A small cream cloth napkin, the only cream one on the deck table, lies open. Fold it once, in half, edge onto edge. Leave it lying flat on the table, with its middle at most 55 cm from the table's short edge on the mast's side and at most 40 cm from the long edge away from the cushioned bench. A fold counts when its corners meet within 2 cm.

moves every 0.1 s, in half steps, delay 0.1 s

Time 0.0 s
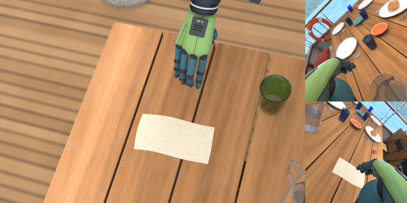C564 R505756394500600499466499406096t515488623i521606624m504606625r487607622l472604602e554746479 L565745305499600500534500594096t515512623i521394624m504394625r487393622l472396602e657705308

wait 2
Ri501500500r500489501l500498501
Ri502500500m501500500r500458494l502476507
Rm502500500r502436467l506446496
Rm502500500r503448447l507438468
Ri501500500r502476456l504462454
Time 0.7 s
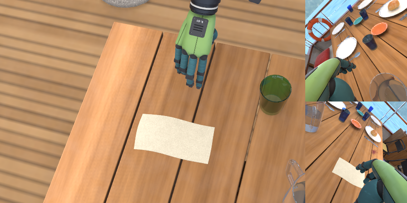C564 R505756394500600499466499406096t515488623i523605624m505606625r488564614l474578609e554746479 L565745305499600500534500594096t515512623i521394624m504394625r487393622l472396602e657705308

Rl502488463
Rl500500484
Ri500498501r500501495l501500494
R497502494500508500500t500506501i500491501m500494500
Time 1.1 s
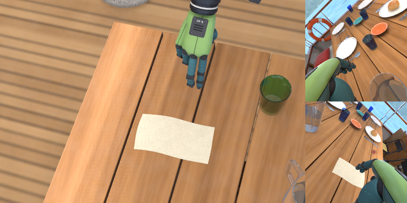C564 R505756394500600499466499406096t515488623i524605624m506606625r490540570l479539562e554746479 L565745305499600500534500594096t515512623i521394624m504394625r487393622l472396602e657705308

R492502488500518500500t500511501i500486501m500488500
R488506478500534500500t500511501i500488500m500488500
R483510471500548500500t500513500i500490499m500488500
R483514465500554500500t500513500i500496500m500488500
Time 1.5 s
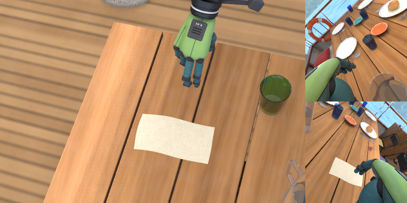C564 R504756392500600499457499410085t515496624i524594626m506598625r490540566l479539559e555747476 L565745305499600500534500594096t515512623i521394624m504394625r487393622l472396602e657705308

R482514464501556501500t500506500i500495500m500490500e507498457
R482516467501558501500t500506500i500495500m500495500e494490465
R480518468501556501500t500506500i500496500e482480472
R482520467501556501500t501521498i500490499m500492498r500500497l500501498e472472474
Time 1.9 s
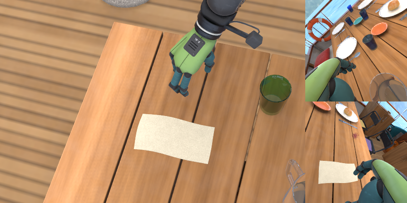C564 R500760384500600500421500439062t515508624i523585625m506584625r490540566l479539559e557747467 L565745305499600500534500594096t515512623i521394624m504394625r487393622l472396602e657705308

R482522467500558500500t500503500i500498500m500498500r500500499l500501500e468464470
R482522470499556501500t500496500i500501500m500501500r500500501l500500501e473464461
R482522472500556503500r500500501e491472445
R483524471500558500500t500494500m500502500r500500501e509476429
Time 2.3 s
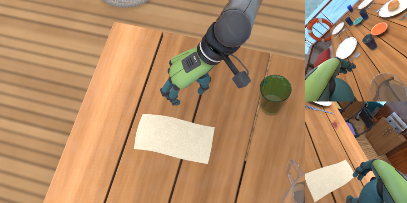C564 R496764377500600500403500476049t515516624i524580625m506581625r490540565l479539559e551740460 L565745305499600500534500594096t515512623i521394624m504394625r487393622l472396602e657705308

R486526468500556500500
R486522474501548501500
R491518481501538501500
R495510490500522500500
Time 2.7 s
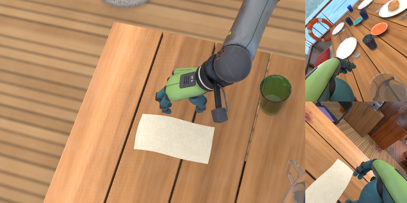C564 R493769371500600500401500513057t515511624i524582625m506583625r490540566l479539560e553734444 L565745305499600500534500594096t515512623i521394624m504394625r487393622l472396602e657705308

R498504496500508500500
hold
hold
hold
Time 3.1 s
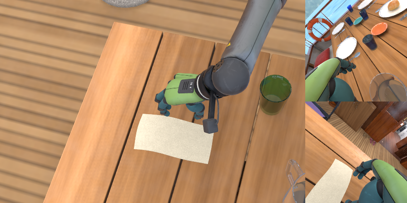C564 R492771369500600500404500527057t515511624i524582625m506583625r490540566l479539560e554731440 L565745305499600500534500594096t515512623i521394624m504394625r487393622l472396602e657705308

R494512497
R487528491
R482542484
R479554481
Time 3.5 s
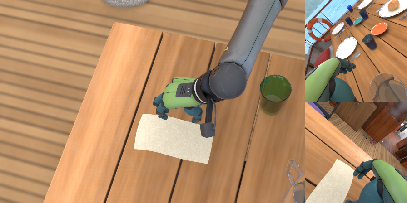C564 R490774368500600500404500527057t515511624i524582625m506583625r490540566l479539560e554731438 L565745305499600500534500594096t515512623i521394624m504394625r487393622l472396602e657705308

R482562484499500501500
R487566488
R491560492499498501500
R496548496
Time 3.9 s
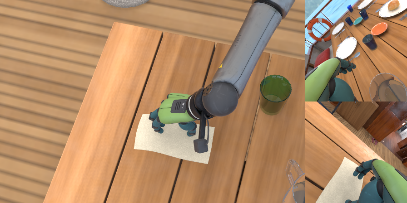C564 R487787365500600500404500527057t515511624i524582625m506583625r490540566l479539560e556725431 L565745305499600500534500594096t515512623i521394624m504394625r487393622l472396602e657705308

R499532499
R499516499
R499506499
R500506500
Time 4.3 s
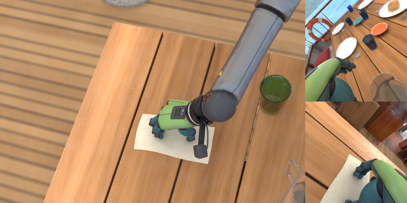C564 R486794364500600500403500526057t515511624i524582625m506583625r490540566l479539560e557721426 L565745305499600500534500594096t515512623i521394624m504394625r487393622l472396602e657705308

R501508501
R500506500
R500508503
R501508501
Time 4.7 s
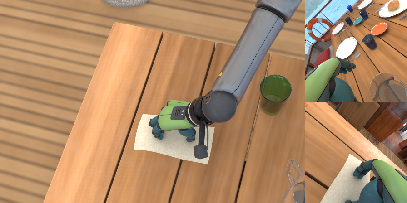C564 R486795364499600500403500526057t515510624i523582625m506583625r490540566l479539560e557720425 L565745305499600500534500594096t515512623i521394624m504394625r487393622l472396602e657705308

Rm501500501
hold
R501506501t501501501
hold
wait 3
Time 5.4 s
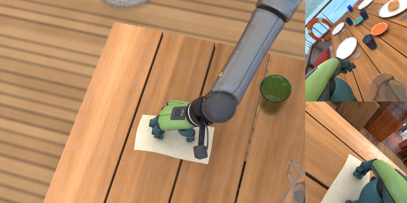C564 R486795364499600500403500526057t514510625i523582625m507583625r490540566l479539560e557720425 L565745305499600500534500594096t515512623i521394624m504394625r487393622l472396602e657705308

Rt501503500i500496500m500497500
Ri500495500m500495500
Rt501504500i500495500
R502506504i500495500m500495500
Rt501504500i500495500m500495500
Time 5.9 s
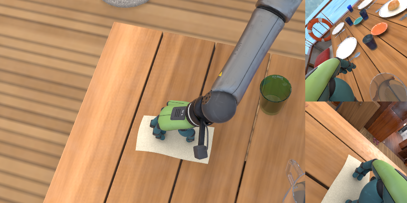C564 R486795364500600500403500526052t514512625i523578625m507579625r490540566l479539560e557720425 L565745305499600500534500594096t515512623i521394624m504394625r487393622l472396602e657705308

Rt501504500m500495500
R500506503t500505500i500496500m500495500
Ri500496500m500495500
Rt500505500i500496500m500495500
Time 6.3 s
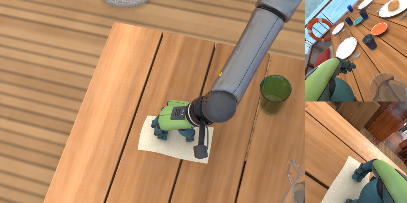C564 R486795364500600499403500526044t514513625i523572625m507573625r490540566l479539560e557720425 L565745305499600500534500594096t515512623i521394624m504394625r487393622l472396602e657705308

Rt501506499i500496500m500495500
Ri500496500m500495500
Rt501506500i500496500m500495500
Rt500505500i500496500m500495500
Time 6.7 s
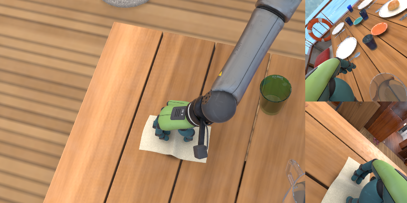C564 R486795364500600499403500526034t515518624i523567625m507567625r490540566l479539560e557720425 L565745305499600500534500594096t515512623i521394624m504394625r487393622l472396602e657705308

Rt500505500i500496500m500495500
R500508503t500506500i500496500m500495500
Ri500496500m500495500
R502506504t500506500i500496500m500495500
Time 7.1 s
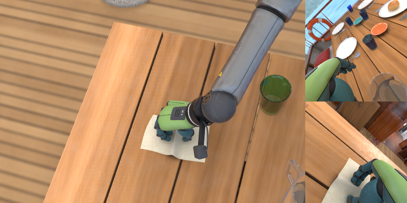C564 R486795364500600499403500526025t514521624i523562625m507561625r490540566l479539560e557720425 L565745305499600500534500594096t515512623i521394624m504394625r487393622l472396602e657705308

Rt501507500i500496500m500495500
Rt501507500i500496500m500495500
Rt500507500i500496500m500495500
Rt500507500i500496500m500495500
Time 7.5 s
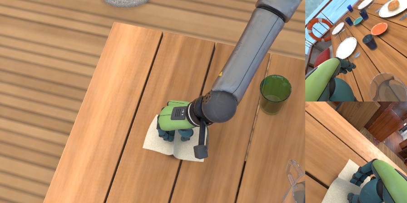C564 R486795364500600499403500526016t515526625i523558625m507556625r490540566l479539560e557720425 L565745305499600500534500594096t515512623i521394624m504394625r487393622l472396602e657705308

Rt500508500i500495500m500494500
Rt500504499i500495500m500494500
Ri500495500m500495500
Ri500495499
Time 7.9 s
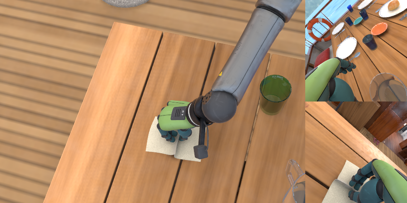C564 R486795364500600499403500526005t514531625i523553626m507550626r490540566l479539560e557720425 L565745305499600500534500594096t515512623i521394624m504394625r487393622l472396602e657705308

Rt501504499i500498499
Rt501509499i499499499m499498499r500500498l500500498
Rr500500497l501500497
Ri500499500
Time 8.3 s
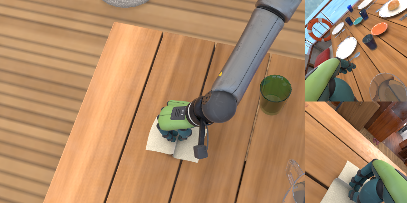C564 R486795364500600499403500526001t515532625i523549625m506547625r490540565l478539559e557720425 L565745305499600500534500594096t515512623i521394624m504394625r487393622l472396602e657705308

Rt501508498m500496498r500500497l501501497
Ri500497499r500500497
Rt501508498l500500498
Rr500501498l500501498
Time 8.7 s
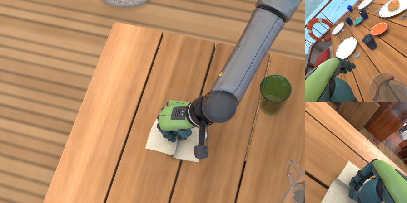C564 R486795364500600499403500526000t515533625i524549625m507547626r490540562l479540556e557720425 L565745305499600500534500594096t515512623i521394624m504394625r487393622l472396602e657705308

Rr500501498
R500498500
R500486503r500501499
R503470503e486522533
R511450502e476524543
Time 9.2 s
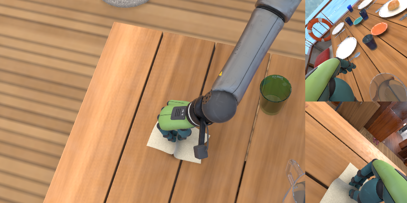C564 R486793364500600500403500526000t515534625i524548625m507547626r490541560l479541554e557722427 L565745305499600500534500594096t515512623i521394624m504394625r487393622l472396602e657705308

R523436499e473520546
R540436499e479518543
R552446499e488520533
R561458499
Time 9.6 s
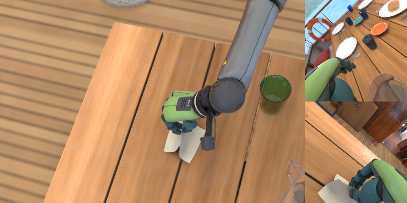C564 R491781364499600500403499526000t515534625i524548625m507547626r490542559l479541554e552727436 L565745305499600500534500594096t515512623i521394624m504394625r487393622l472396602e657705308

R565468500
R557478498501498499500
R541488500
R520496499501500499500
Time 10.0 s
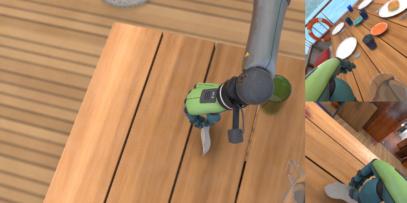C564 R504774364499600500403499525000t515534625i524548625m507547626r490542559l479541554e553732441 L565745305499600500534500594096t515512623i521394624m504394625r487393622l472396602e657705308

hold
hold
hold
hold
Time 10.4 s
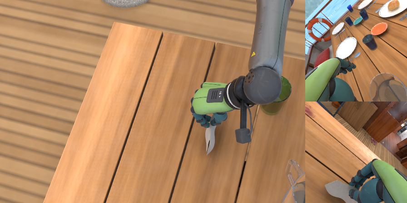C564 R507774364500600500403500525000t515534625i524548625m507547626r490542559l479541554e554732441 L565745305499600500534500594096t515512623i521394624m504394625r487393622l472396602e657705308

R490506502500500494500
R479514505498500490500
R468522508497500486500
R461528510494500483500
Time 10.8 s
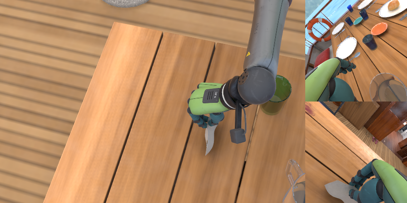C564 R505775364504600500403504525000t515534625i524548625m507547626r490542559l479541554e553732441 L565745305499600500534500594096t515512623i521394624m504394625r487393622l472396602e657705308

R456530509494500480500
R456532509494500480500
R458534510495500482500
R461536510495500485500
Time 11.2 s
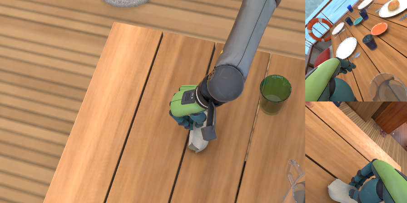C564 R497781366516599496404516524000t515534625i524548625m507547626r490542559l479541554e551728439 L565745305499600500534500594096t515512623i521394624m504394625r487393622l472396602e657705308

R465538508495500490500
R466536507
R472528507500500500500e494466478
R480520506e495472482
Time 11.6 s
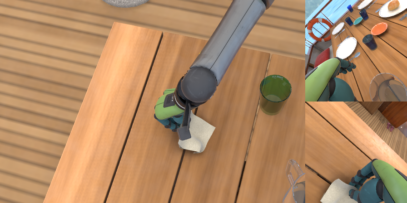C564 R488790368526596493407527524000t515534625i524548625m507547626r490542559l479541554e549721434 L565745305499600500534500594096t515512623i521394624m504394625r487393622l472396602e657705308

R487510505e498486490
hold
hold
Rm499496498
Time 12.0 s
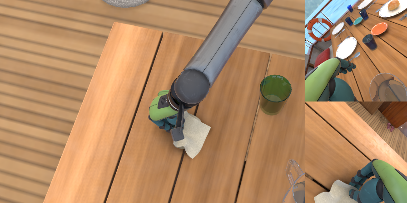C564 R486792369526596494407527524000t515534625i524548625m507547626r490542559l479541554e549717432 L565745305499600500534500594096t515512623i521394624m504394625r487393622l472396602e657705308

R499502501500500503500t501502499i500504501m500503500r500500501l501500501
R499500501t500491500i502518503m500518501r500500502l501499503
R497498500t500481500i501525502m500525500r500500504l500499503e493494504
R496494499t500480500i500523500m499527499l500500503
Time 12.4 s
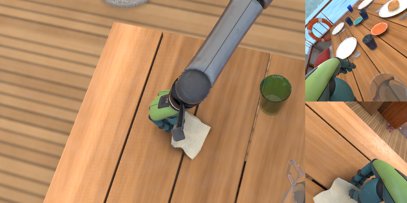C564 R486792369525597494406525524000t515535624i524550625m507549626r490542560l479541554e549718432 L565745305499600500534500594096t515512623i521394624m504394625r487393622l472396602e657705308

R496490502i499517498m499518499l500500502
R501478499502500507500t500494500r500500502l500500502
R505464494505500518500
R516460482505500524500
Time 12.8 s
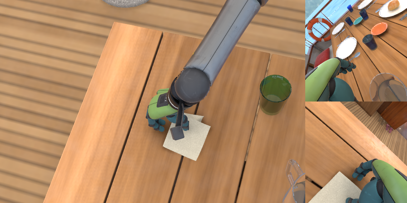C564 R485790369522597494406523524050t515514624i524578625m506579625r490542564l479540558e547718435 L565745305499600500534500594096t515512623i521394624m504394625r487393622l472396602e657705308

R527466471507500525500r500499501l500499501
R530480468506500522500
R527492471505500518500
R516500482503500511500
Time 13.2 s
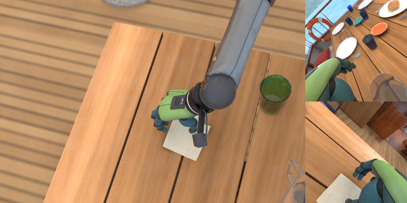C564 R489783364505600498403505525052t515513625i524580625m506580625r490541565l478539559e549722436 L565745305499600500534500594096t515512623i521394624m504394625r487393622l472396602e657705308

hold
hold
hold
R512502508
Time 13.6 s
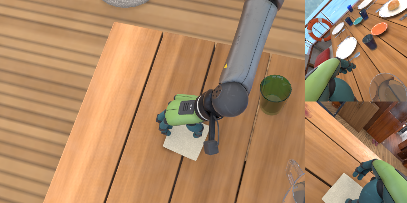C564 R491783362500600500403500525052t515513625i524580625m506580625r490541566l478539560e550722434 L565745305499600500534500594096t515512623i521394624m504394625r487393622l472396602e657705308

R523504519500502500500
R531510529500506500500
R531516529501506499500
R524524533501506499500
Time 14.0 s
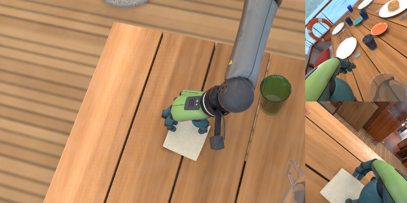C564 R494783364499600500403499526052t515513625i524580625m506580625r490541566l478539560e550727439 L565745305499600500534500594096t515512623i521394624m504394625r487393622l472396602e657705308

R514530532
R497534530500504500500
R485536522
R481532515
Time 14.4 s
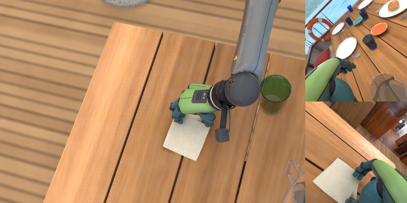C564 R498790372500600500405500530052t515513625i524580625m506580625r490541566l478539560e550732446 L565745305499600500534500594096t515512623i521394624m504394625r487393622l472396602e657705308

R485524510
R492512503
hold
hold
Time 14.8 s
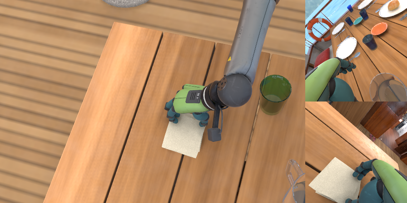C564 R495795374500600500405500530052t515513625i524580625m506580625r490541566l478539560e551733446 L565745305499600500534500594096t515512623i521394624m504394625r487393622l472396602e657705308

hold
R500502500
R500504500
hold
Rt501501499m501501500
R500504503500496500500
R502504504500492500500
R502504504500486500500
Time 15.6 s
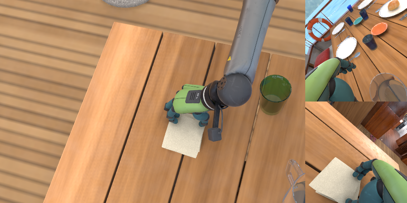C564 R495795374500600500404500529052t515513624i524580625m507580625r490541566l478539560e551733446 L565745305499600500534500594096t515512623i521394624m504394625r487393622l472396602e657705308

R502504504501482499500
R500504506500482497500t500501501m500502501
R500504506499482499500
R503504506500482500500t499500501i500500501m499502501
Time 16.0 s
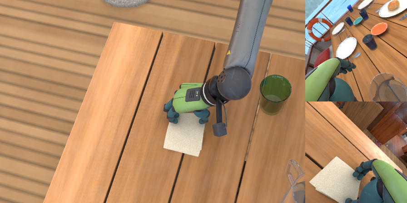C564 R495795375500600500402500518051t516514624i524580625m507580625r490541566l478539560e549734451 L565745305499600500534500594096t515512623i521394624m504394625r487393622l472396602e657705308

R503506506500486500500
R502506504500490500500
R499506504501492499500i500499500
R500506503501494499500
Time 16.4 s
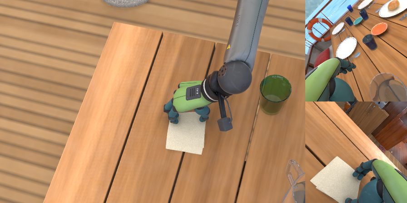C564 R495795376499600500400500508052t516514625i524581626m506580625r490541566l478539560e548735455 L565745305499600500534500594096t515512623i521394624m504394625r487393622l472396602e657705308

Rt499499500
Ri500500499
Rt499499499
R500500500500500500500t498499499
R499486499
R497468494t499500500m501501500
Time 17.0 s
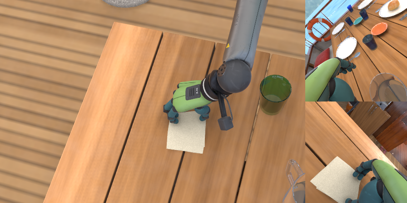C564 R495795376500600500400500506052t515513624i524580625m506581625r490541566l478539560e548735456 L565745305499600500534500594096t515512623i521394624m504394625r487393622l472396602e657705308

R491460483t501500501m501500500
R488466472m500499500
R491480478
hold
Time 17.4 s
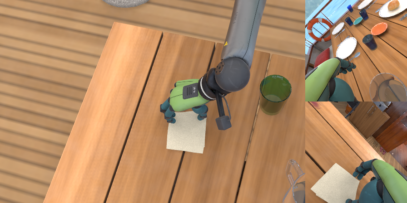C564 R494788373500600500400500506053t515513625i524580625m507581626r490541566l478539560e547733453 L565745305499600500534500594096t515512623i521394624m504394625r487393622l472396602e657705308

hold
R500500500
R500500500499500499500
R500504508498502493500
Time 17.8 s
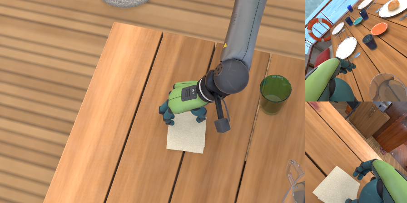C564 R493787372500600500400500506053t515513625i524580625m506581626r490541566l478539560e547732452 L565745305499600500534500594096t515512623i521394624m504394625r487393622l472396602e657705308

R499508518499502486500
R498516526499502483500
R498522526499504480500
R499524518499504483500
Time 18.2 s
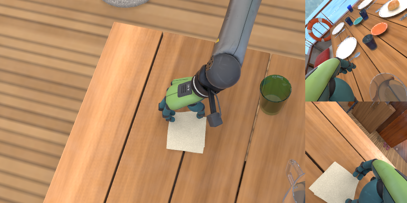C564 R493789376510599499401510507053t515513625i524580625m506581626r490541566l478539560e546732454 L565745305499600500534500594096t515512623i521394624m504394625r487393622l472396602e657705308

R500522508
R500514503500500497500
R500506500
hold
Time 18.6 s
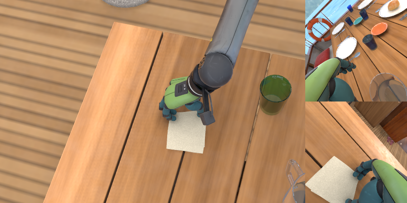C564 R493793378516599499402516508053t515513625i524580625m506581626r490541566l478539560e546733454 L565745305499600500534500594096t515512623i521394624m504394625r487393622l472396602e657705308

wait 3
R500502500
R497506506
R492506512
R488506519i500500501
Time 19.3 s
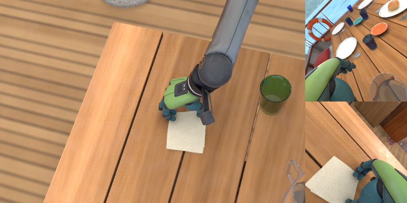C564 R493794378516599499402516508052t515513625i524580625m506580625r490541566l478539560e546733455 L565745305499600500534500594096t515512623i521394624m504394625r487393622l472396602e657705308

R485506525m500501500
R486506530m500502500
R484506532i500502500
R485506527
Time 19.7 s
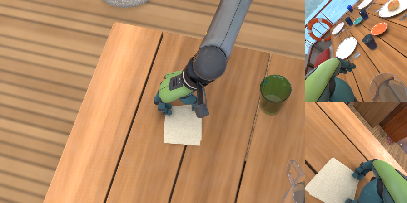C564 R490794383516599498402516508051t515513625i524578625m506580625r490541566l478539560e545733458 L565745305499600500534500594096t515512623i521394624m504394625r487393622l472396602e657705308

R488506522i500503500
R493506513
Ri500504500
hold
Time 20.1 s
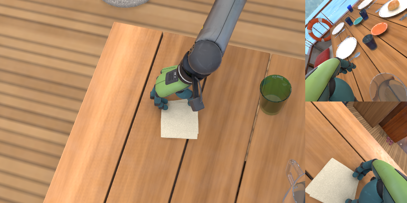C564 R488794386516599499402516508052t515513625i524579625m506580625r490541566l478539560e544734461 L565745305499600500534500594096t515512623i521394624m504394625r487393622l472396602e657705308

R499506504
Ri500504501
Rm501501501
R499506504
R499506510i500504500
R499506518i500504500m500501500
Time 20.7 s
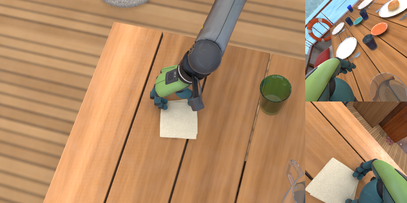C564 R488793386516599498402516508052t515513625i524580626m507580626r490541566l478539560e544734462 L565745305499600500534500594096t515512623i521394624m504394625r487393622l472396602e657705308

R497506527
R498506531
R498506534
R498506534
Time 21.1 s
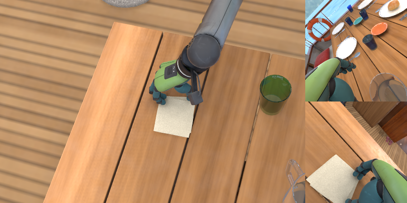C564 R487793390515599498402515508054t515513625i524582626m507581625r490541566l478539560e544735466 L565745305499600500534500594096t515512623i521394624m504394625r487393622l472396602e657705308

R497506530i500501500
R498506523i499500500m499500500
R501506514
R500506508i499499500
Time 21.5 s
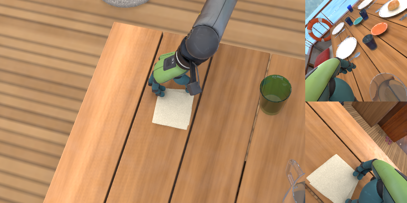C564 R487793396515599498402515508054t515513625i524582626m507581625r490541566l478539560e544736471 L565745305499600500534500594096t515512623i521394624m504394625r487393622l472396602e657705308

Ri500499500
hold
R500498500500500500500t500497500i500502500m500503500
R503478500t500492500i500509500m500510500
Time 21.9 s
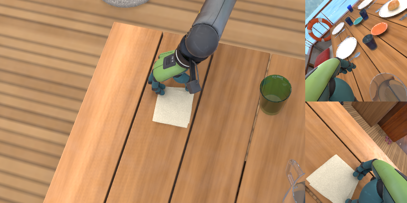C564 R487793396515599498402515508053t515513625i524581625m506581625r490541566l478539560e544736472 L565745305499600500534500594096t515512623i521394624m504394625r487393622l472396602e657705308

R506452500501500499500t500488500i500514500m500513500
R517426497i500510500
R529414492i500504500m500504500
R545414487
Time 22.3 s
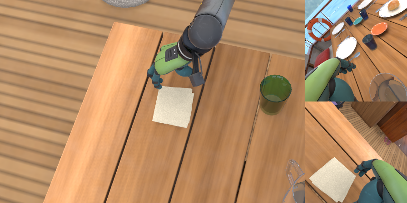C564 R489784396516599499402516508076t515502625i524594626m506593625r490541566l478539560e542734473 L565745305499600500534500594096t515512623i521394624m504394625r487393622l472396602e657705308

R557422482
R559440481e495494490
R550458484
R528478490
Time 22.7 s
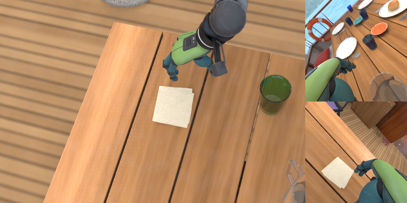C564 R501767393515599499402515508078t515500625i524594626m506593625r490541566l478539560e541733473 L565745305499600500534500594096t515512623i521394624m504394625r487393622l472396602e657705308

hold
hold
R500500500
hold
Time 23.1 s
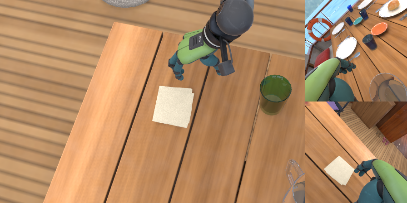C564 R503765392516599499402516508078t515500625i524594626m506593625r490541566l478539560e541733472 L565745305499600500534500594096t515512623i521394624m504394625r487393622l472396602e657705308

hold
hold
hold
hold
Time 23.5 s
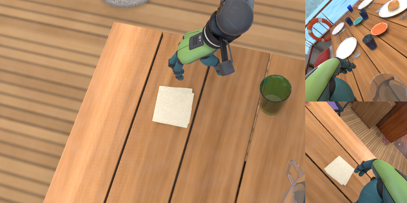C564 R503765392516599499402516508078t515500625i524594626m506593625r490541566l478539560e541733472 L565745305499600500534500594096t515512623i521394624m504394625r487393622l472396602e657705308

hold
hold
hold
hold
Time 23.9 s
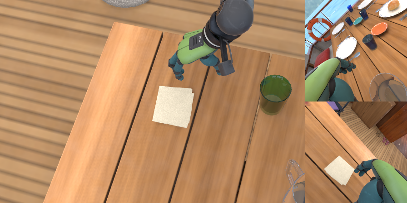C564 R503765392516599499402516508078t515500625i524594626m506593625r490541566l478539560e541733472 L565745305499600500534500594096t515512623i521394624m504394625r487393622l472396602e657705308

done
